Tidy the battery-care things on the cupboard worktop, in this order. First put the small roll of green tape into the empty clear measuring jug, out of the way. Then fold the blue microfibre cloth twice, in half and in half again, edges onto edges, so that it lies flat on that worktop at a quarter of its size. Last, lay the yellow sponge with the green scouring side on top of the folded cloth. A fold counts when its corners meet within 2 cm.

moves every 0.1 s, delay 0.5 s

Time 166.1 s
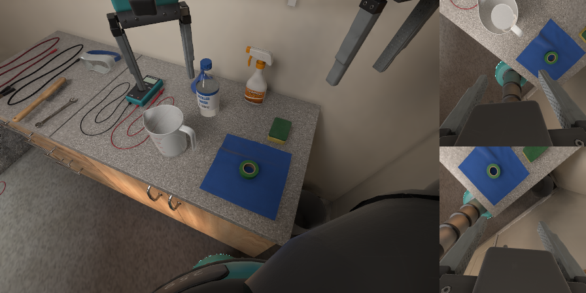C556 R555550316499600501594500535080e608499274 L478562328500600501593500536080e428513284

hold
R500502500 L500502500
R500508500e500508500 L500508500e500508500
R500516500e500516500 L500516500e500516500
R500522500e500521500 L500522500e500521500
R500526500e501524501 L500526500e499524500
R500524500e501523501 L500524500e499523500
R500520500e500520500 L500520500e500520500
R500518500e500519499 L500518500e500519500
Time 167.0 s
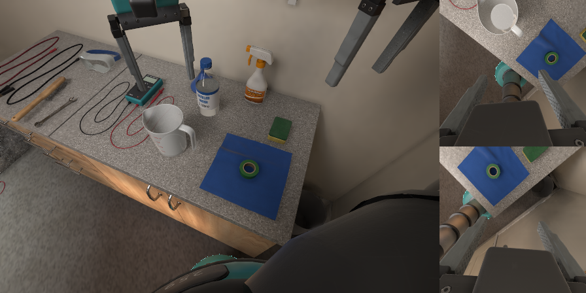C556 R555551316500600501594500535080e608499275 L478563328500600501593500536080e428513284

R500519500e500520500 L500520500e500520500
R500518500e500519500 L500519500e500519500
R500520500e500520500 L500520500e500519500
R500520500e500520500 L500519500e500519500
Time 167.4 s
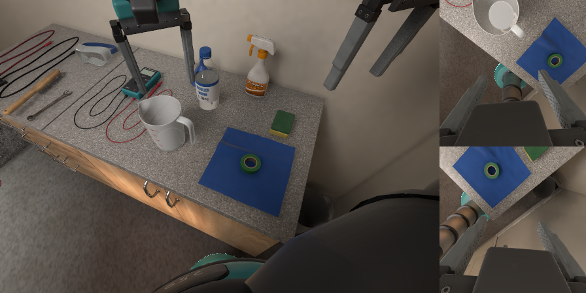C556 R555552316500600500594500535080e608500275 L478564328500600501593500536080e427514284

R500517500e499518500 L500517500e500518500
R500511500e499513499 L500511500e501514500
hold
hold
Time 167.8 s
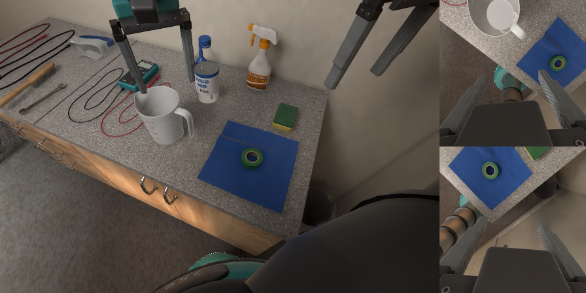C556 R555552316499600501594500535080e608500275 L478564328500600501593500536080e427514284

hold
hold
hold
R503513501 L526505499501510500500
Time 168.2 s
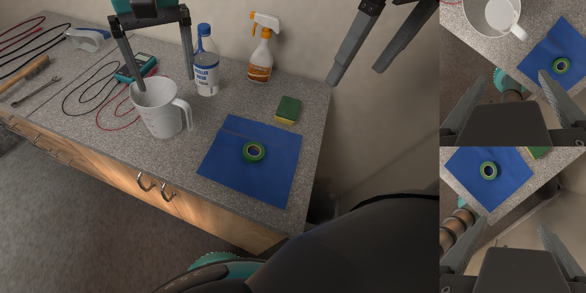C556 R555550316499600501594500535080e608499275 L477563328500600501593500536080e428513284

R506527502 L551509498503520500500
R509534503 L562515497503523500500
R509535503 L558520497503522500500
R507534503500499499500 L549524497503520500500
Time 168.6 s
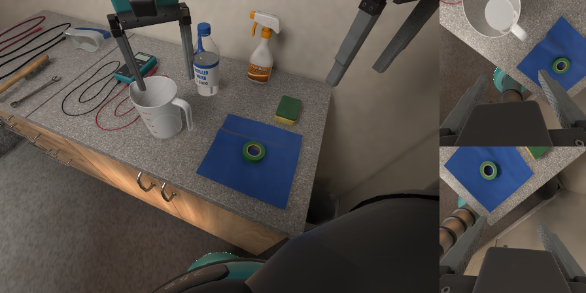C556 R555550316500600501594500535080e608500274 L478563328500600501593500536080e428514284

R508535503 L544528498503518500500
R509537503 L537532499503515499500
R509537503500500500500 L530534499502513499500e520515502
R507537502 L523541499502512500500
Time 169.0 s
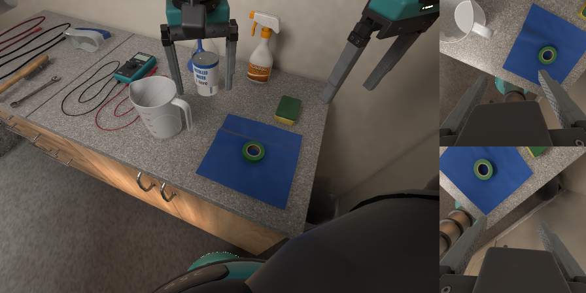C556 R557562317499600500594501535080e610506274 L498568327500600504600499509080e439516288

R508538503 L521549499502511500500
R509539503 L517556499502509499500
R509536503 L512554500501506499500
R505522501 L506535499501504500500
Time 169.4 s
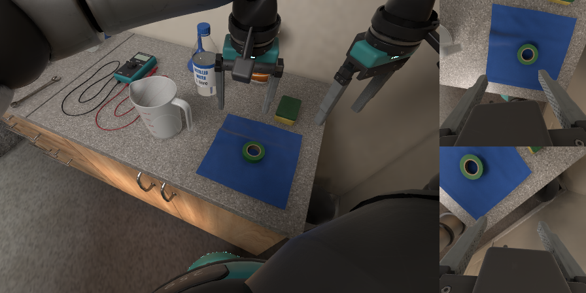C556 R561577318500600500593500536080e610507274 L516580326502600508599499484080e453522292

R502507501 L502511500
hold
hold
hold
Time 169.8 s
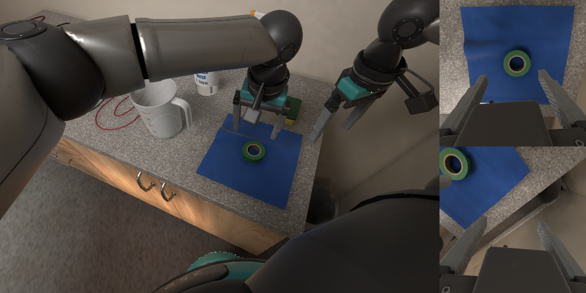C556 R565594319500600500593500536080e611510276 L524602326503600509595500469080e461532292

hold
L501515499
L502530499499499499500e506514497
L502533501
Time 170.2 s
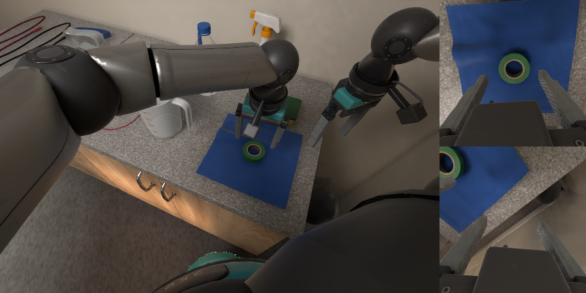C556 R566597320500600500593500536080e611511277 L525607326503599510594500467080e464537291

L501526502
L501515501
hold
hold
L500500500501500500475
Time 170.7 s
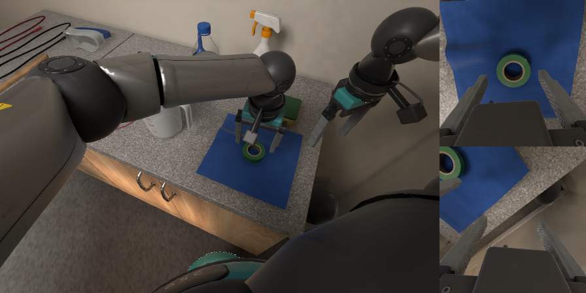C556 R566597320500600500593500536080e611511277 L526614326504599509595500467080e465540290

hold
hold
hold
hold
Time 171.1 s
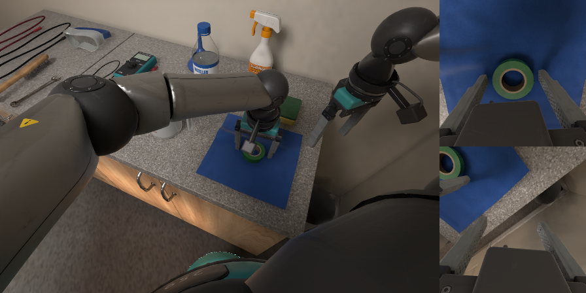C556 R566597320500600500593500536080e611511277 L526621326504600509595499468080e467544289

hold
hold
hold
L497479501499500500490
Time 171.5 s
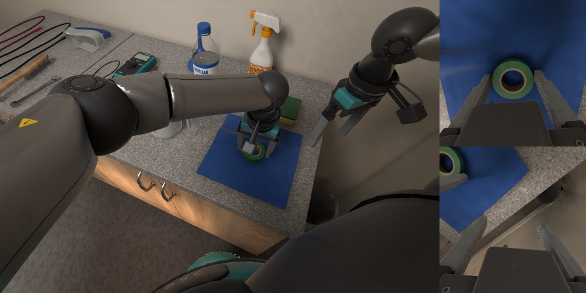C556 R566597320500600500593500536080e611511277 L526621326504599510595500468061e467544289

L493458503
L488451505
L484456506e483473505
L478459509499500501500
L473462511497501502500
L467465513496501502500
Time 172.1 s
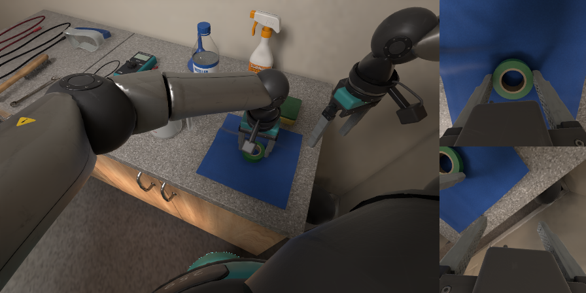C556 R566597320500600500593500536080e611511277 L525618326504599510595499468061e466543290

L463469514495500501500
L461474515495500501500
L458478517496500502500
L457484517497500502500
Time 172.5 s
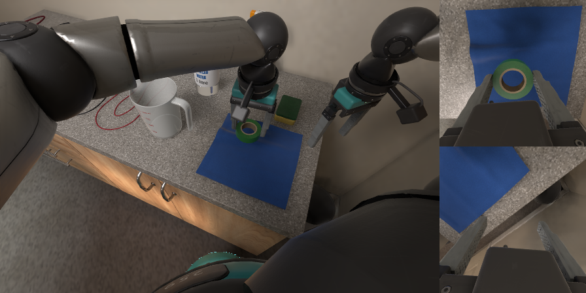C556 R566597320500600500593500536080e611511277 L519598329504600509595500468061e458531292

L457491517
L456496518
L456499518e485497497
L456500518e487496496
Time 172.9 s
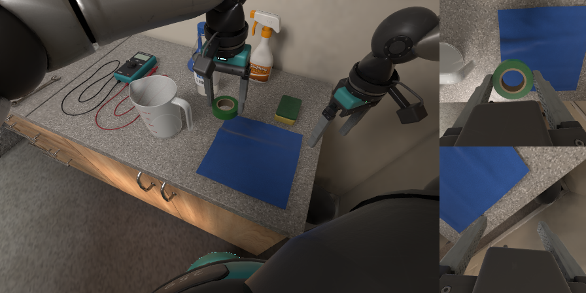C556 R566597320500600500593500536080e611511277 L503584335502600503594499467061e450524291

Re499499501 L456500518
L456500517500500500500
L458500517
L474501510
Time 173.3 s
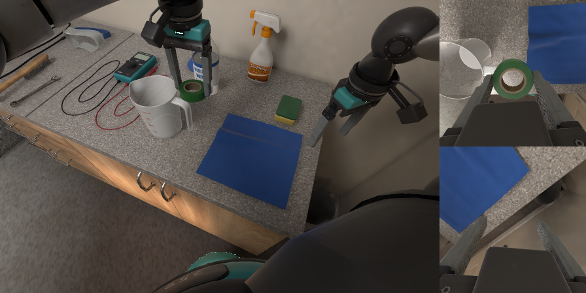C556 R566597320500600500593500536080e611511277 L482579343500600500594500467061e441522290

hold
hold
hold
L502515498
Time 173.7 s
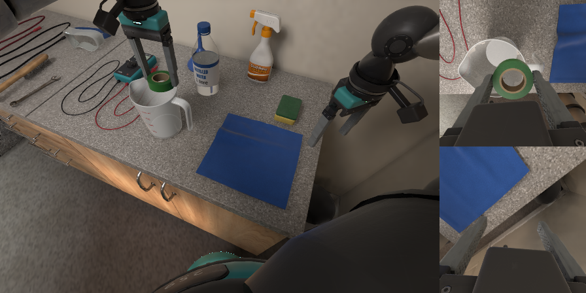C556 R566597320500600500593500536080e611511277 L465579350500600499594500467061e438521289

L503530496
L503542496
L501547499501499499500
L500552500
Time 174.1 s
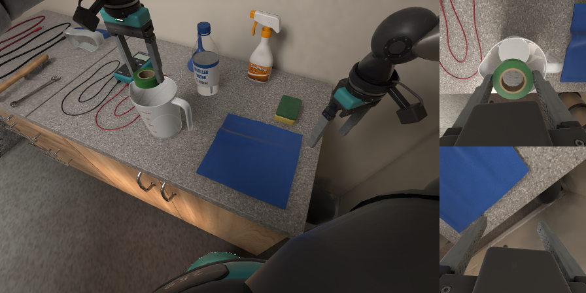C556 R566597320500600500593500536080e610511277 L458579353500600499594500467061e438521289

L500552500
L501543501
L501534501
L500525500
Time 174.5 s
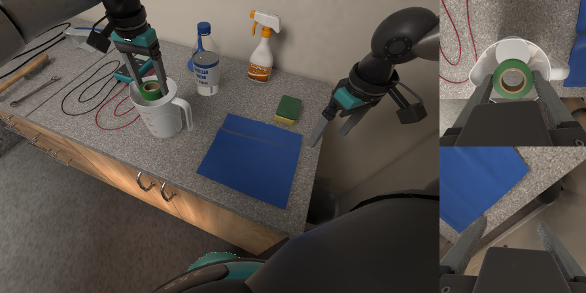C556 R566597320500600500593500536080e611511277 L459590351500600499594500467061e437527288

L500518500
L500509500
L500503500
hold
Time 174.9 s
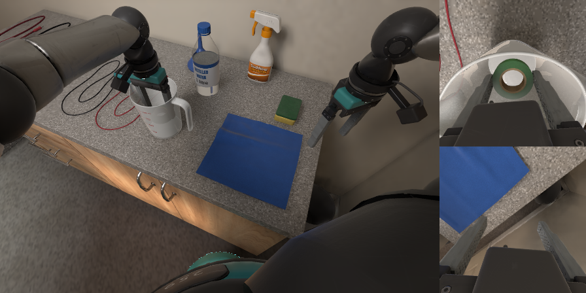C556 R566597320500600500593500536080e611511277 L459612351501600500595499468061e441539288

hold
L500499500500500500510
L500499500500500500505
hold
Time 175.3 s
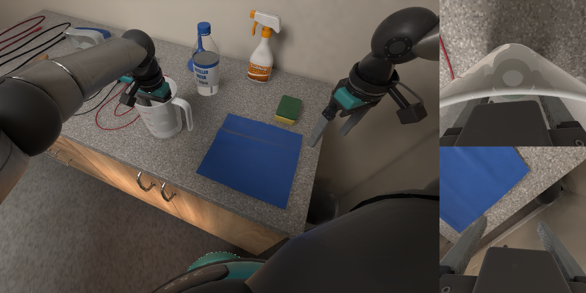C556 R566597320500600500593500536080e611511277 L459620351500600500595500468061e444544288

hold
hold
L501494500
L500486500
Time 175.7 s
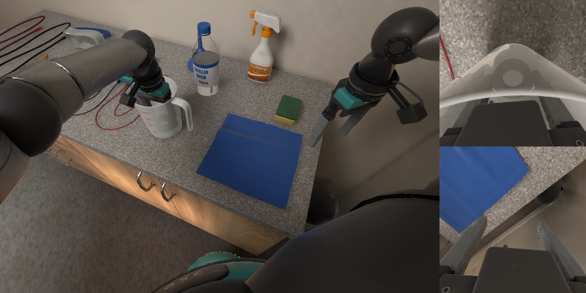C556 R566597320500600500593500536080e611511277 L459620351500600500595500467063e444544288

L500470500e488482502
L500456500e485473501
L500447500
L500445499
L500444500
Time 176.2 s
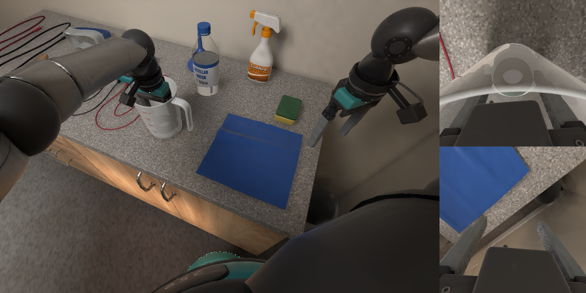C556 R566597320500600500593500536080e610511277 L459619351500600500595500468066e443543288

L499447500
L500468499
L500490499
L500500500
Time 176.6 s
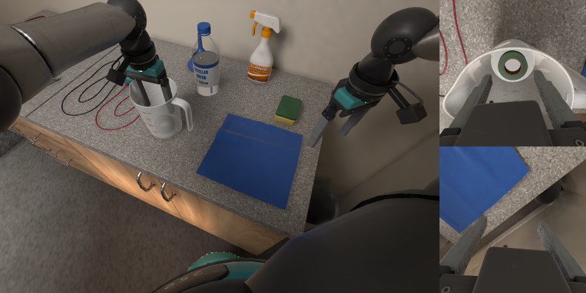C556 R566597320500600500593500536080e611511277 L459602352500600501595500468066e437534288

hold
R499500498500499500485 L503501498500503501490
R493504492498494499500 L515501483500514501500e490497497
R486508485496488498474 L527501468500525500482e480497492
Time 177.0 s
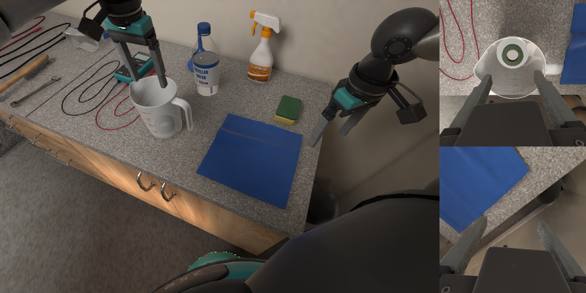C556 R566597320500600500593500536080e610511277 L459582351500600501595500468066e435524288

R483510481496486497500 L531502462500530500500e482500493
R483510480496485497483 L530503463499532500493e489502495
R483511480496485498500 L528505466499532500500e494501497
R483511480495485498495 L526506469499532500500
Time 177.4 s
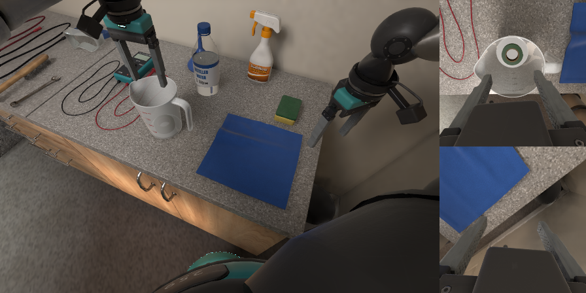C556 R565597320500600500593500536078e610511277 L460581351500600500594500466065e436524288

R483510480495486497500 L522505473499531500500
R483510481496486497500 L520507476499531499500
R483510481496486498500 L518514479500531499500
R483510480496486498500 L516520481501532500497
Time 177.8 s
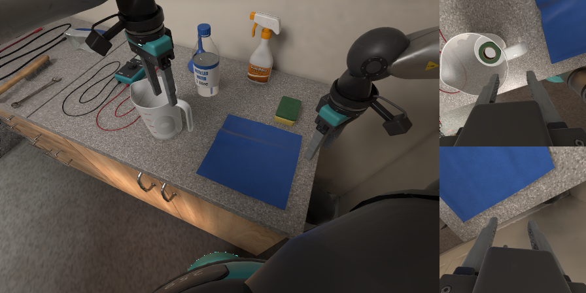C556 R558603311505600494582499557043e610524282 L474583335499600501568501426041e428524285

R484510480496486497500 L513531484501531500500
R484510481495485497500 L512543485502531499500
R483510481495486498500e480529509 L510553488503531499500e502524498
R484509482496487498500e481522510 L508553491503529499500
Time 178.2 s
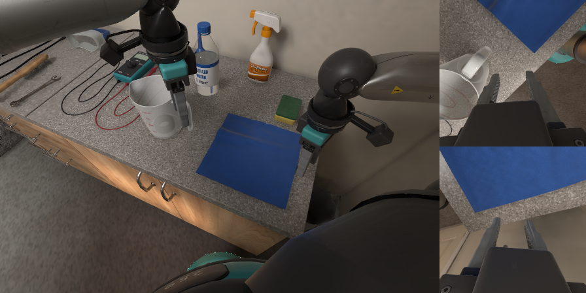C556 R551605304510599490570500571038e607535285 L482585324499600500533501405041e428524285

R490505490498492499500 L505534495502518499500
L502512498
R500500499500500500500
hold
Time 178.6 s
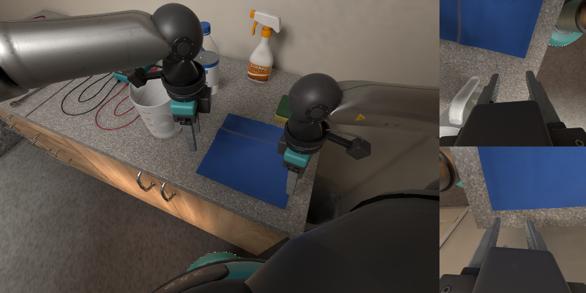C556 R544610295516598486553503585038e601550289 L488598317500600503486502401041e429532285

R500500500 L500499500500500500500
hold
L500500500
hold
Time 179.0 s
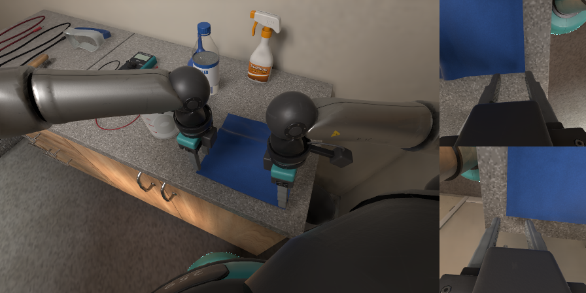C556 R540613291520597485542505591038e595557291 L491613314502600505459505409038e430539284

hold
R501506500501499499500 L501505499
R501515500504499498500 L502515498
R501521499506498498500 L503522497
R501523499506498498500 L502524497500499499500
R501518499505498498500 L502519498
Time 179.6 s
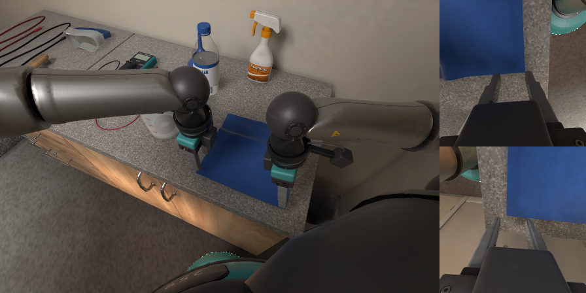C556 R540613291520597485542505591038e595557291 L491613314502600505459506409038e430539284

R501510500 L501510499
R501504500 L500505500
R501503500
L500503499
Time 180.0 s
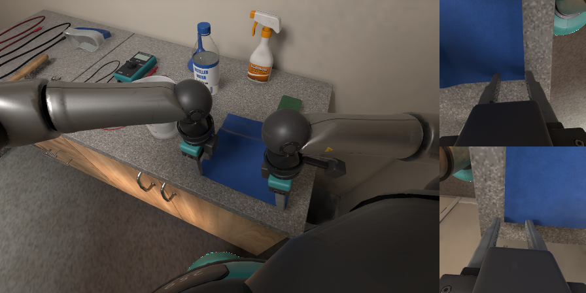C556 R540621291523597493540497592038e594561290 L492621313502600505459506409038e431544284

hold
hold
hold
R501502501499501500492 L501503500499500500490
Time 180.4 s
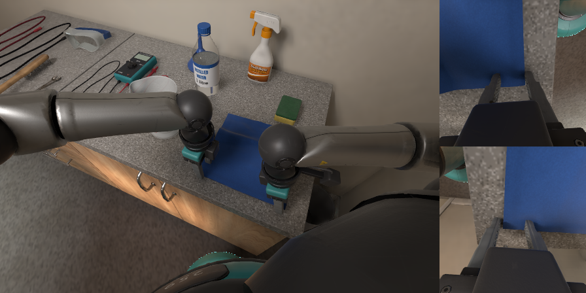C556 R541623291524597496539494592038e594562289 L492623313503600505459506409037e432545284

R501502501499501500484e500497503 L501503501499500500490
R501502501499500500500e500495505 L501503501500500500490
R500503500499499500490e501496504 L500502501500500500490
R500503500499500500490e500497503 L500502501500500500490
R501503499499500500491e501496503 L501503501500500500491
R501503499498500501493 L501503501500500500491
R501503499498500501495 L500502501500500500495
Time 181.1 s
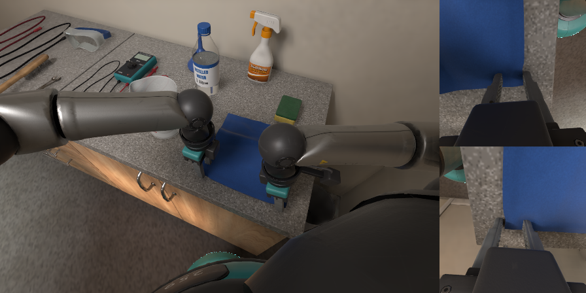C556 R541622291524597496540494592023e594560290 L492623313502600504460505409028e432545284

L500502501
R501503500 L500503501
hold
hold
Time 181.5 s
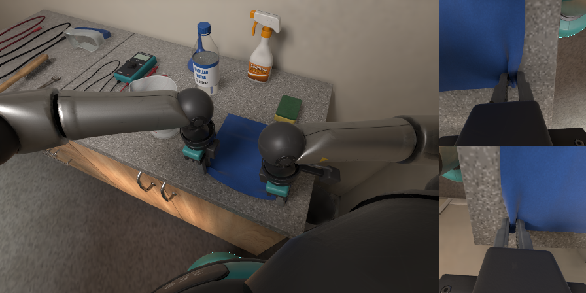C556 R541622292525597496539493592008e594559292 L492623314502600505460505409008e433545284

R504486510499499499500e502488507 L504486511500500500490
R508470521e505475511 L508470521501499500500
R512466531501499499500 L512464530502499500500
R513472535502499499500 L514471533503500499500
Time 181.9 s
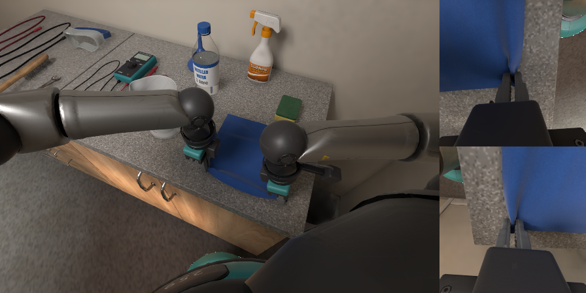C556 R541622292524597496539494592007e594558292 L493623314503600505460505409005e433545284

R515481540503499499500 L515479538503500499500
R516489541504499498500 L516488539504500498500
R513496533504499498500 L513495532504500498500
R509500523503499499500 L509500522504500498500
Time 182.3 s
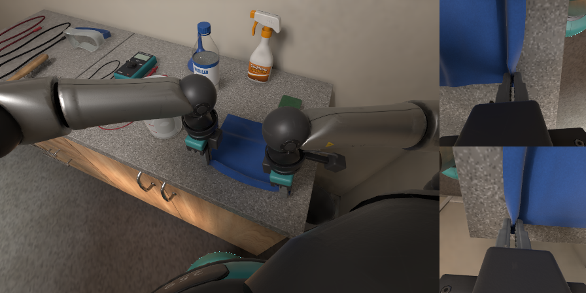C556 R543616296525597495539495592006e595553294 L494617318502600505460506408004e435542285

R506502518503499499500e501494502 L506502517504500499500
R506503518503499499500e499485507 L507503517504500499500
R506504518503499499500e498478510 L507503517503500499500
R507509520504499498500e498478510 L508508519504500498500
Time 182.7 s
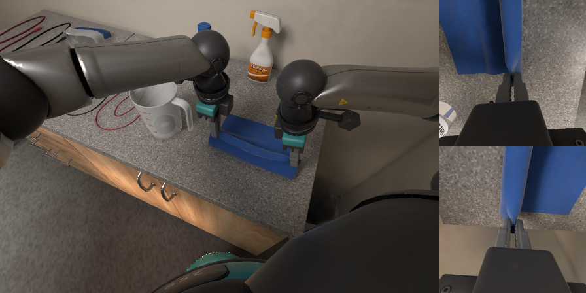C556 R549607312527596500537490592006e598545295 L500608334504600509460510409004e445537289

R509515523505498498500e495483510 L509515523506500497500
R510518524506498498500e493490509 L509518524506500498500
R507512515504499498500e495495506 L506512515505500499500
R503504505 L502504505
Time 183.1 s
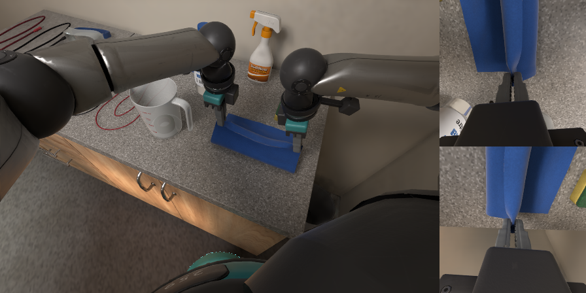C556 R552608322528596504536486592006e598541296 L504608343506599514461515409004e451538290

hold
hold
hold
hold
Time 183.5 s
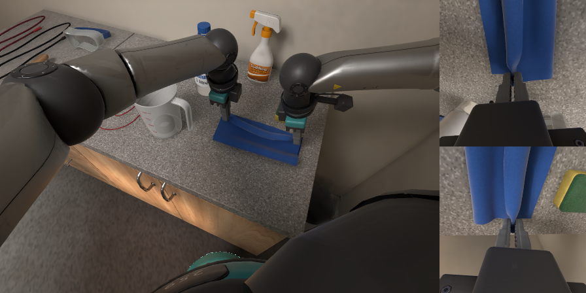C556 R557614332531594512533478592006e596534301 L508614353509597521461522411004e460542290

R500509502 L502509506500499499500
R500516505501499501505 L504516512500499498510
R501512505 L504512510500500499504
R501503503500500500510e498496503 L502503505500500500516
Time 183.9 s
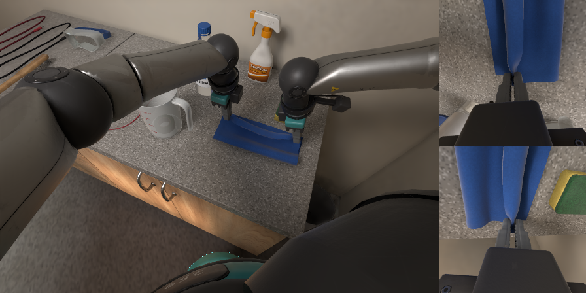C556 R557614333532594512533477592006e596534301 L508615353509597522461524411004e460542290

R500497502e498494503 L501497502
R500495502500500500512e501492501 L500495502501500500524
R501492502e501490501 L500491502
R500487502500500500512e501488501 L500487502500500500515
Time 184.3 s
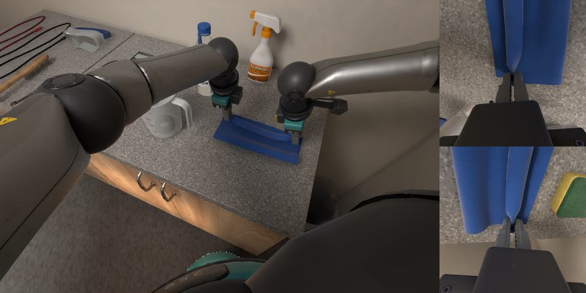C556 R557618334531594513533477592012e595535302 L509618356510597522462524411006e465544289

R500479502e501479502 L501479502
R500474502e500473501 L501474502e498492503
R500482501e499481501 L500482501e496489503
R500494500
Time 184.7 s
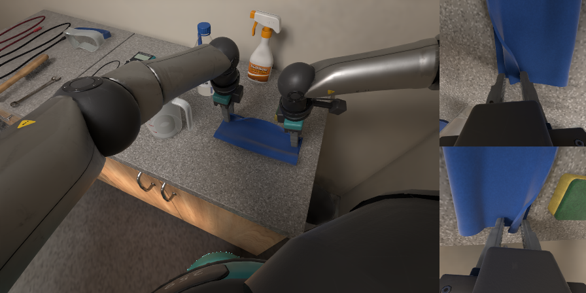C556 R557618335531594513533477592031e595533302 L509618357510597522462524411027e468544289

hold
L501500500
R500501500 L500501499
R499508498 L500508497
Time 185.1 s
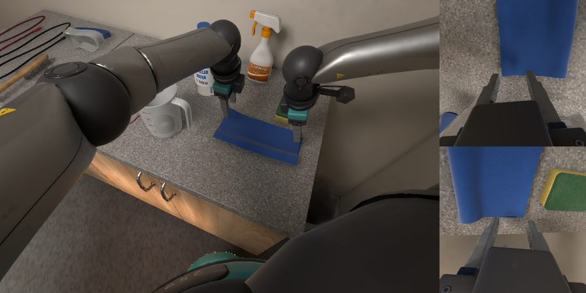C556 R557609336531594513533477592043e595525303 L509610358510597522462524411042e466541290

R498515496 L500515495
R497519494 L500519493
R496519494 L500519493
R496518494 L500519493
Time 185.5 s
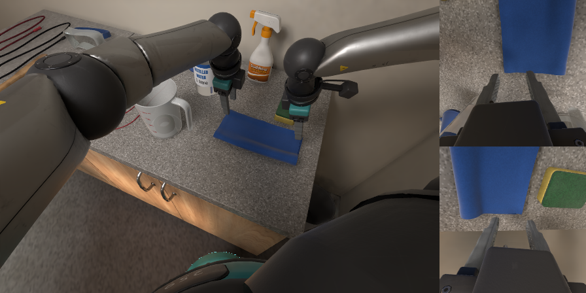C556 R557608336531594513533477592043e595523303 L509608358510597522462524411042e465539290

R497517494 L500518493
R498511496 L500512496
R500505499 L500505499
R500503500 L500502500500499501500
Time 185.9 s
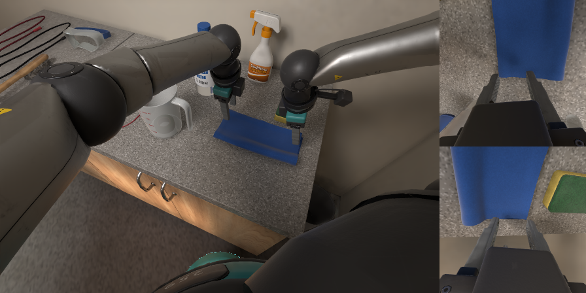C556 R557613334531594513533477592043e593524305 L509613356510597522462524411042e464542290

R500502500 L500502500
L500502500500500500500
hold
hold
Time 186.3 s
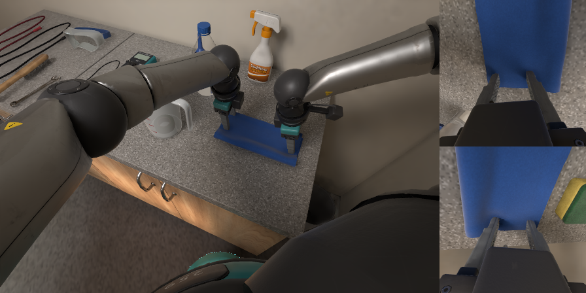C556 R555620332531594513533477592042e590527307 L510620354510597522462524411042e463546289

R500502499 L500501499
R499501497 L499501497
R498501494 L498502495
R498502493 L497502495
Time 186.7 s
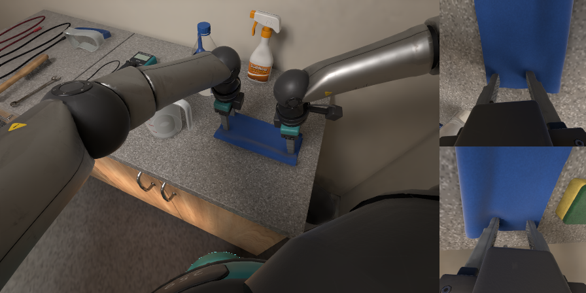C556 R555620332531594513533477592042e590527307 L509621354509597522462524411041e464546289

R498502495 L497502496
hold
hold
R500502499
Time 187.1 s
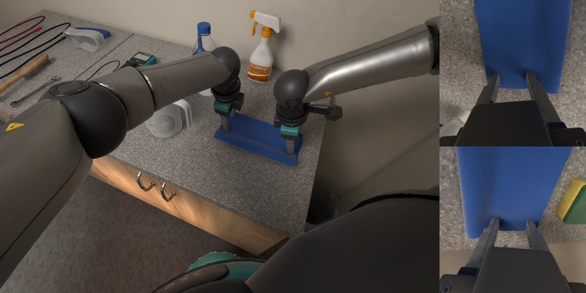C556 R555620332531594513533477592042e590527307 L509621353510597522462524411041e463546289

hold
R500494499 L499492499
R500479499 L499473499
R500472500501503501500 L498457499499499500500
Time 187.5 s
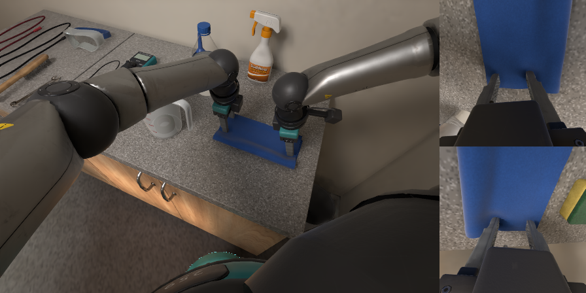C556 R554620330531594513533477592042e590527307 L509621352510597522462524411041e460546289

R501480500501507502500 L495451496497497501500
R501490500501515504500 L489451492494495502500
R501494500502523506500 L483451487492491503500e488469503
R501495499502528507500 L478454483490489503500
R501497499502530508500 L476458481489488503500
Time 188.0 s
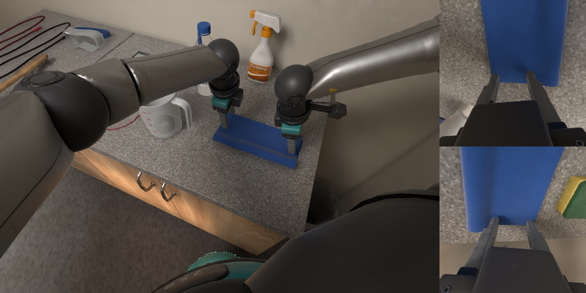C556 R554614330531594513533477591043e592526306 L509613351510597522463524410042e458543290

R501498500502531509500 L474463480490487502500
R500499500502530509500 L472468480492486502500
R500499499502529508500 L469472478494485502500
R500500499502527507500 L467477476495485502500
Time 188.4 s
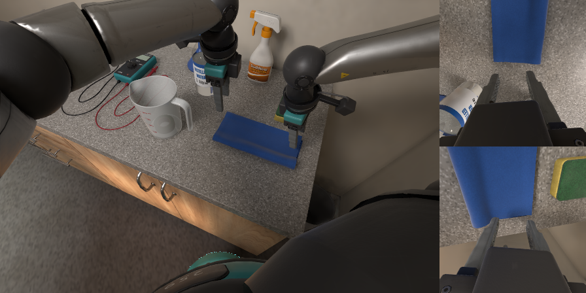C556 R555610330527596508557478579043e595525302 L503592347505599514472515405042e453532291

R501500500502525507500 L465481475497485501500e462488486
R501501500502524507500 L462483473498485501500
R500501499502524506500 L458484470498485501500
R500501499502523506500 L455486469499484501500
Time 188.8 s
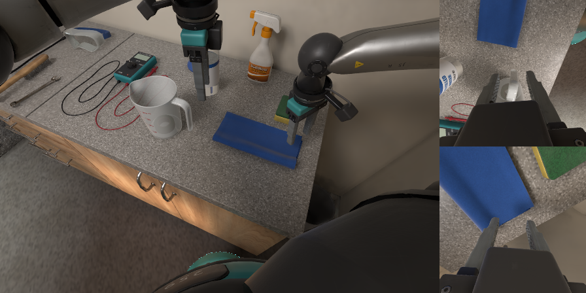C556 R555609329514599500591487539043e600525297 L490575337500600501494502400042e441522290

R500501499502522506500 L451488467499484500500
R501502499502521506500 L449490465500483500500
R501502499502520506500 L448493463500483500500e456497455
R501503499501519505500 L447496463500483500500
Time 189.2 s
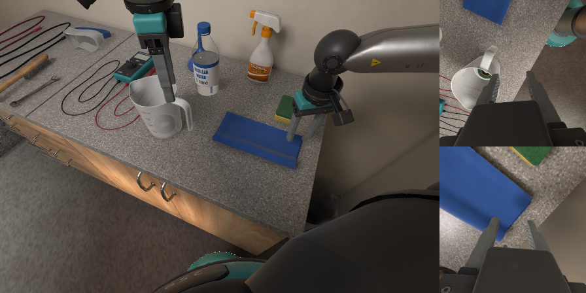C556 R555609329504600500600496507043e603526293 L476568327499600499514499401042e429518285

R500503499501514504500 L459498472500487499500
L480500486
L496500497
R501500501
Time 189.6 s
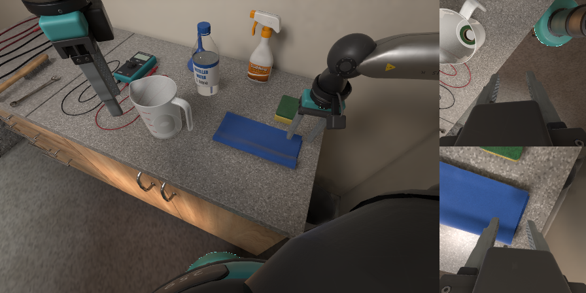C556 R555609329495600502597505474043e607527288 L454563312499600499538500407042e409517271

hold
R500506500500501500500
R500517500500502500500
R500525500499503499500
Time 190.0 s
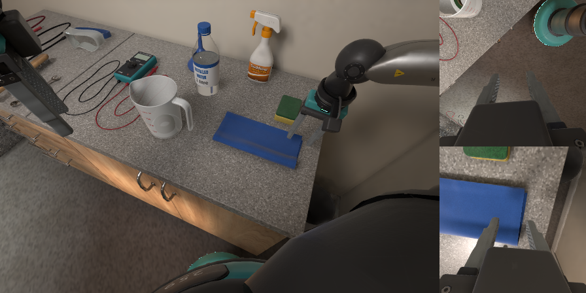C556 R555610329491599504591510459043e608527284 L441562302500600500551500414042e396517255

R500526499499503499500
R500521499500503500500
R500512500
R500504500
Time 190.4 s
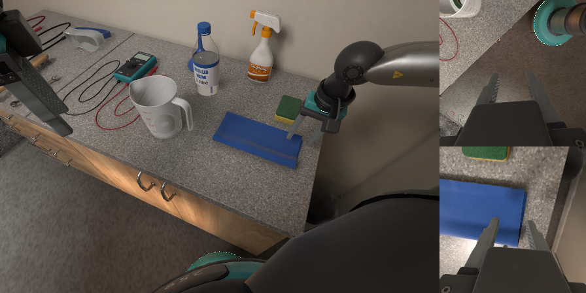C556 R555612329491599505590510458043e608527285 L441562303500600499551499414042e397517255

R500502500
hold
R501502500
hold
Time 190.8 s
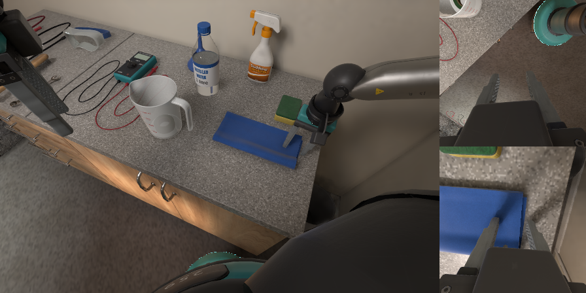C556 R555622329492600504588509454043e606529289 L441562303500600499551499414042e397517255

hold
R499502501500500500493
R497502502501500501486
R496502502501500502500
R498502501501500502490
R498502501501500502490
R498502501501500503490
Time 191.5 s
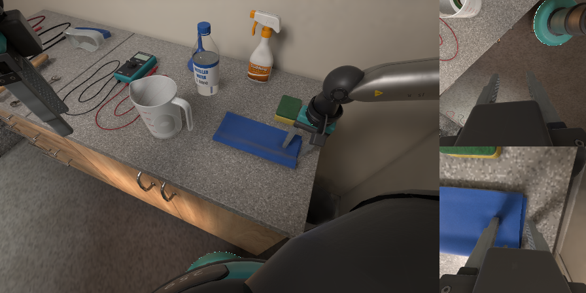C556 R555622329491600504588510454042e606529289 L441562303500600499551499414042e397517255

R498502501502500504500
R498502501502500504492
R498502501502500504493
R499502500501500503495
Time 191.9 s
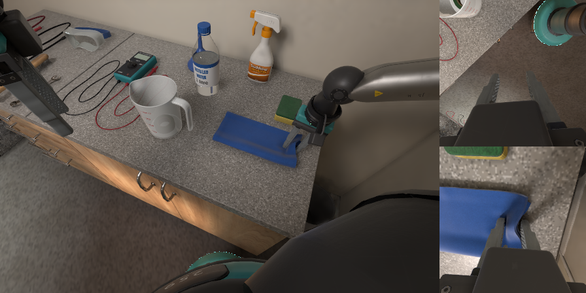C556 R553622330488599507588514455023e606529289 L441562303500600499551499414042e397517255

R499502500500500501495
R499502500500500500500
R500502500
hold
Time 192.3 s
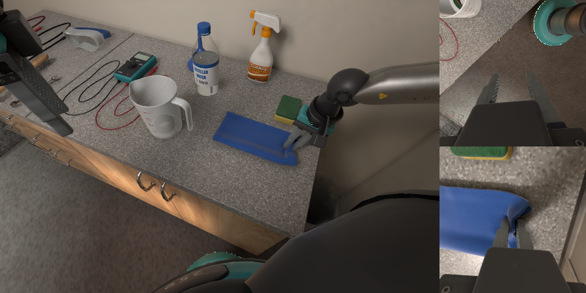C556 R552622331483598509587520455009e607529287 L441562303500600499551499414042e397517255

hold
hold
hold
R493488503497496495500
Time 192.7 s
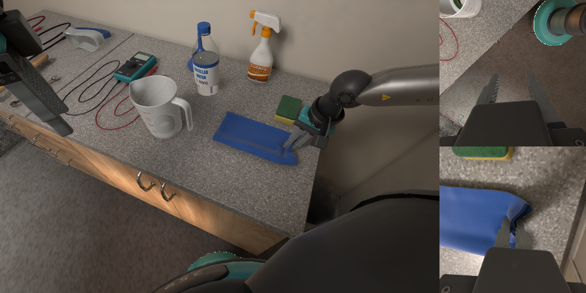C556 R552622331480597510586522455008e607529286 L441562303500600499551499414042e397517255

R485474507495494490500
R478468511494495488500
R475471511494498488500
R472476513494500488500
R469482515494500488500e457490543
R466488516494500488500e449491541
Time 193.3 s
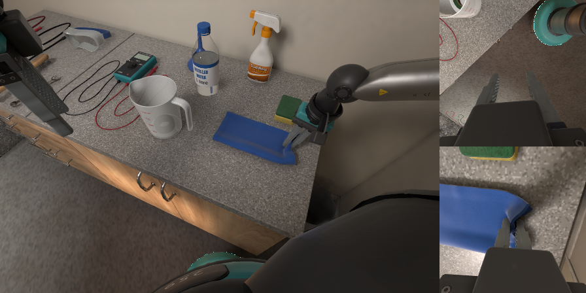C556 R550619332484598508589517457007e606529288 L441562303500600499551499414042e396517255

R465495516494500488500e445496536
R465502515495500487500e440500531
R467509514495499487500
R469517513494499487500
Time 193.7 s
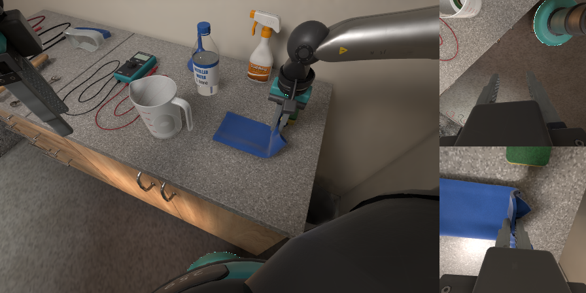C556 R539607337502600499591498459007e595526303 L441562303500600499551499414042e396517255

R474521511494500488500
R484514507497500492500
R495505503
L501500499
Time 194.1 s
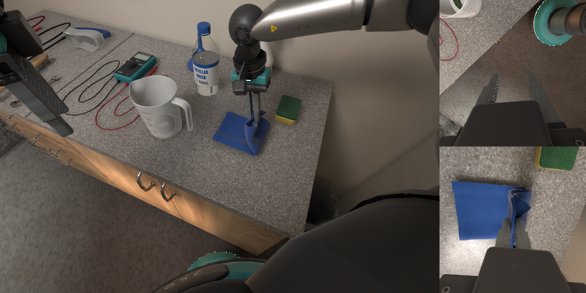C556 R524606344521597490589477460007e572524318 L441562303500600499551499414042e396517255

hold
hold
hold
hold
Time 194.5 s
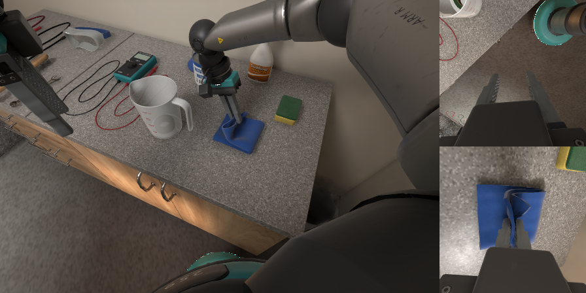C556 R515612348534592484584462462007e547531324 L441562303500600499551499414042e397517255

R500500500
R499502500
R496510501
R494516503500500500505
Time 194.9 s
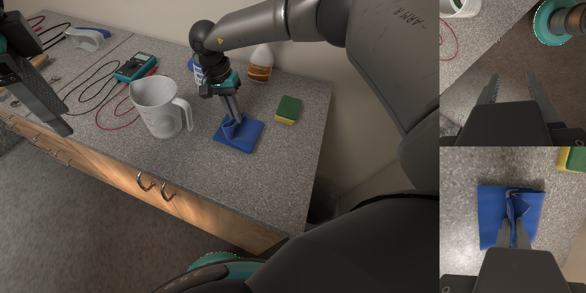C556 R515612348534593484585462462007e547531324 L441562303500600499551499414042e397517255

R494511503
R496502502500500500522
R498496501
R498491501501500501535
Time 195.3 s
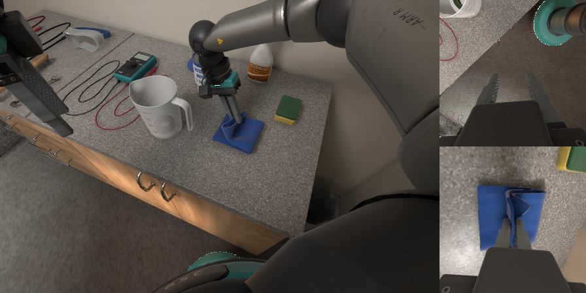C556 R515613348534593485585463462007e547531324 L441562303500600499551499414042e396517255

R497480501503500506500
R497472501505500511537
R496478499506500514500
R495490493507501516500
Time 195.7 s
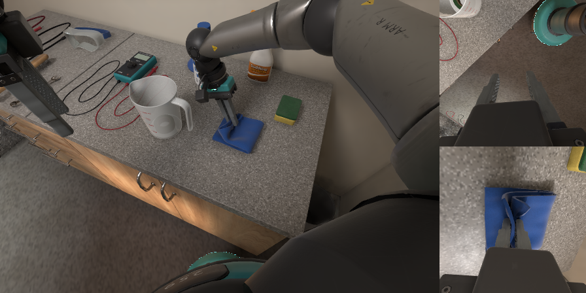C556 R513616349534593484585462462007e543534323 L441562303500600499551499414042e397517255

R494503482507501517500
R494513473507500515500
R495524477504500509500
R497530487501500504500
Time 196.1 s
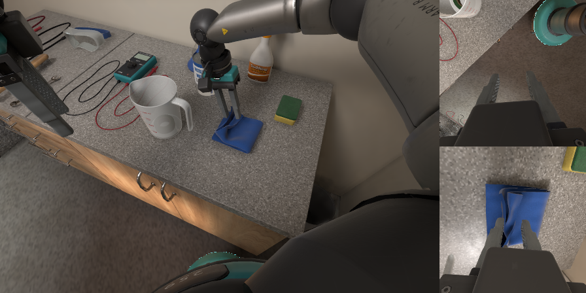C556 R512607349523597490588474461031e551528324 L441562303500600499551499414042e396517255

R498528495
R499520498
hold
R501497501
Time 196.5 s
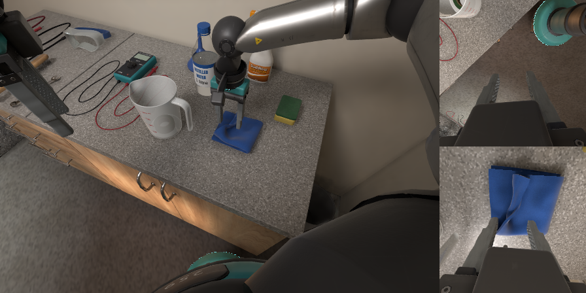C556 R509612340501600500591500459045e568529320 L441562303500600499551499414042e396517255

R502476504
R503462508e507480499
R502472506e505485499
R501490502e501494500
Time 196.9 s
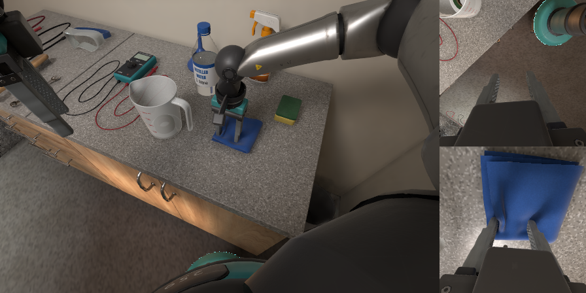C556 R508620339500600500591500459045e567533320 L441562303500600499551499414042e396517255

hold
R500500500
hold
R512497505502500499524
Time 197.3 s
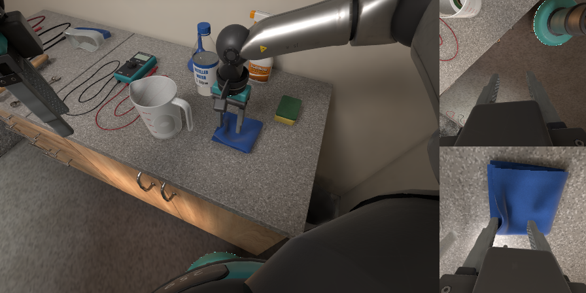C556 R509610341499600500591501459045e569529319 L441562303500600499551499414042e396517255

R534491515505500497500
R551488522507500497534
R556490524508500497500
R555495524508500496500
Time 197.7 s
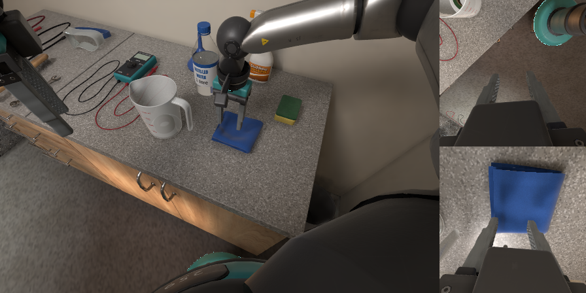C556 R509608341500600500591500459045e570527319 L441562303500600499551499414042e397517255

R555499524508500495500
R555502523508500495500e525500481
R555505523508500496500e522501481
R542505518506500497500e515501486
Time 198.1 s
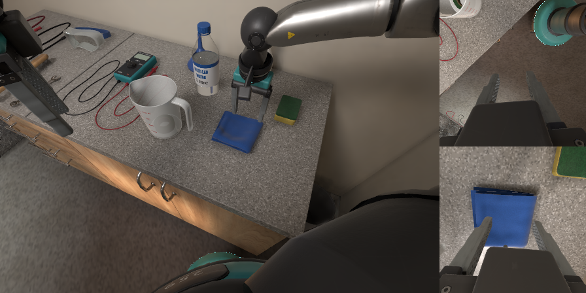C556 R525605348503600508591501459069e578525315 L441562303500600499551499414042e396517255

R521503509503500498500
hold
hold
hold
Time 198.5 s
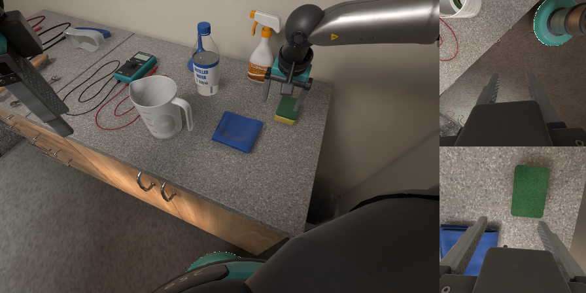C556 R552605359509597521591500459080e594525304 L441562303500600499551499414042e396517255

hold
R500513506
R500526511
R502531510
R503528507500500501497
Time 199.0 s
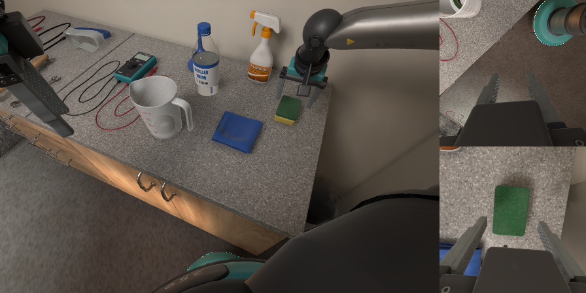C556 R557606361511597524591500459080e595525302 L441562303500600499551499414042e397517255

R502517503
R500507501501500500497
R500502501
R500502500500500500497
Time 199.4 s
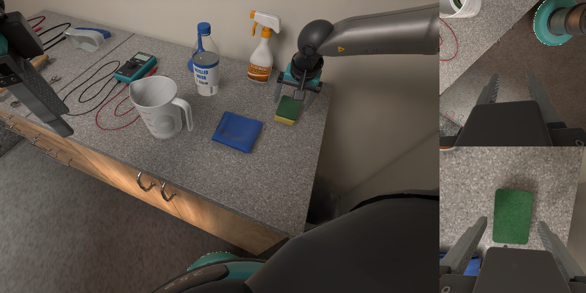C556 R557613364511597523591500459080e593527305 L441562303500600499551499414042e397517255

R501502500
R500502501500500500497
R500502501
R500502501500500500497
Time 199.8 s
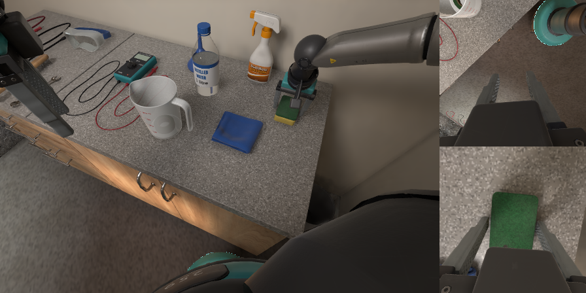C556 R558620366511597524591500459074e590530307 L441562303500600499551499414042e397517255

hold
R500500500500500500497
hold
R500500500500500500497
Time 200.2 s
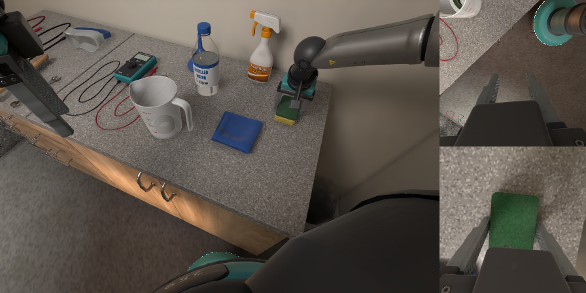C556 R558621366510597524591500459068e590530307 L441562303500600499551499414042e397517255

R500499500
R499495500
R497487498500500500497
R488474494
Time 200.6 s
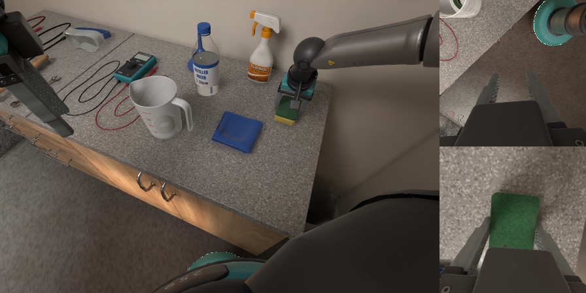C556 R558621366510597524591500459062e590530307 L441562303500600499551499414042e397517255

R478466489
R466472484
R457484479e487492511
R453492476e481494516
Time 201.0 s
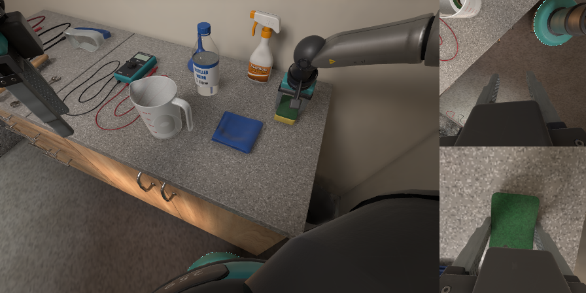C556 R557618366510597524591500459058e591529307 L441562303500600499551499414042e396517255

R453495476e476496517
R453500476
R454505478
R463513481
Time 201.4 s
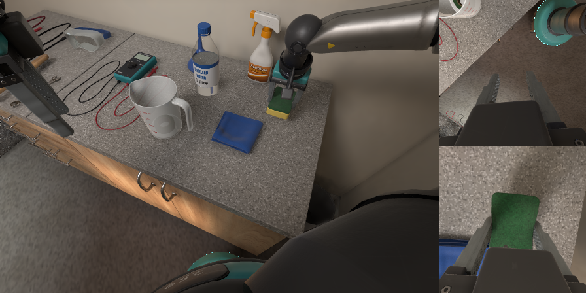C556 R546608360510597524591500459058e591527307 L441562303500600499551499414042e396517255

R475518487
R487521492
R497521497
R500513500500500501500
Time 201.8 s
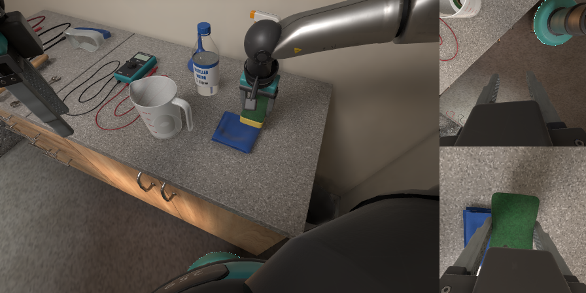C556 R526606350511596524591500459058e581525314 L441562303500600499551499414042e396517255

hold
hold
hold
R500501500500500500490
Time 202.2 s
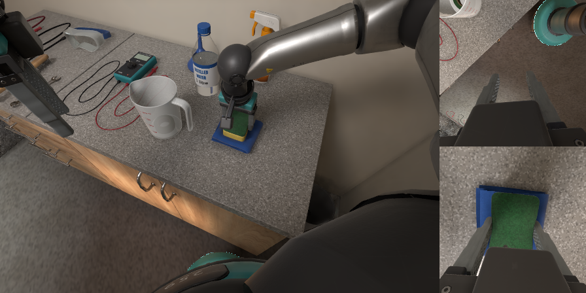C556 R517614345511596524591500459058e571529319 L441562303500600499551499414042e397517255

R500500500500500500490
hold
hold
R501500500500500500528
R501499500
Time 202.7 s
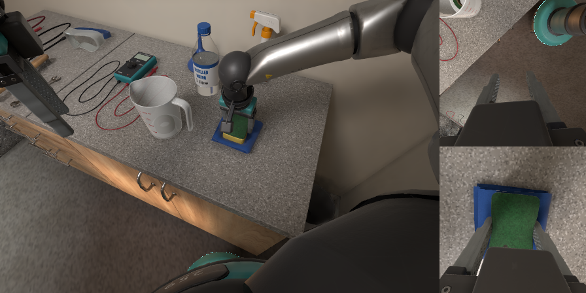C556 R517616345510597524591500459058e571530319 L441562303500600499551499414042e397517255

R500491500500500500524
R498479498
R498466497500499500500
R500456497499497500500e509477497 Le500501500
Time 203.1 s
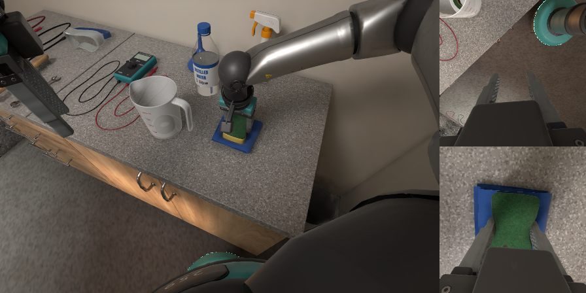C556 R517616345510597524591500459050e570530319 L441562303500600499551499414042e396517255

R505451500497492500500
R511451502494485500500
R515455503492480500500
R518460505491476500500
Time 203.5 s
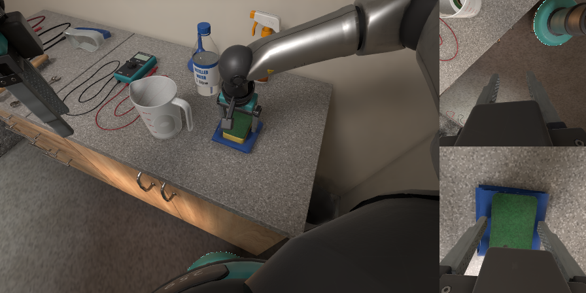C556 R517612345510597524591500459080e572528318 L441562303500600499551499414042e396517255

R515471505493480500500
R508487502496490500500
hold
hold
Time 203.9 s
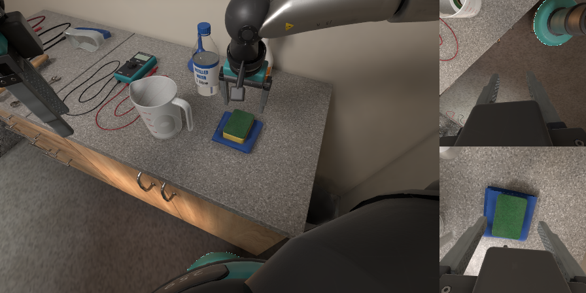C556 R519591344507598521596499471080e578519315 L441562303500600499551499414042e397517255

hold
hold
hold
hold
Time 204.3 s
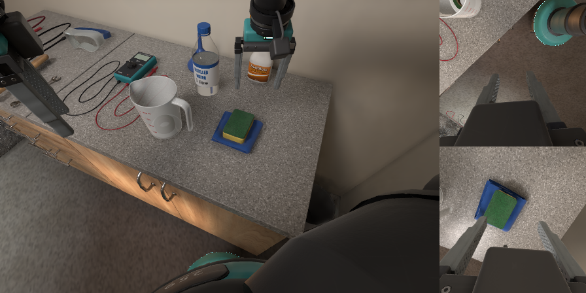C556 R525579345502599512600498497080e585515311 L441562303500600499551499414042e396517255

hold
hold
hold
hold
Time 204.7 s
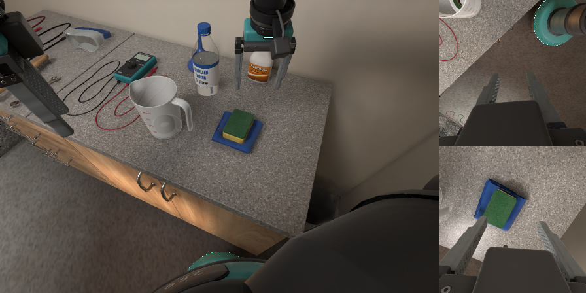C556 R525579345503599512600498497080e584515311 L441562303500600499551499414042e396517255

hold
hold
hold
hold
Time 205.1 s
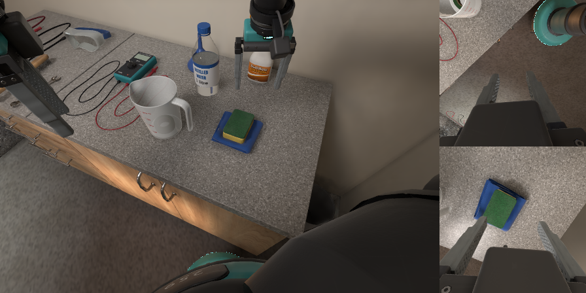C556 R525579345503599512600498496080e584515311 L441562303500600499551499414042e396517255

done
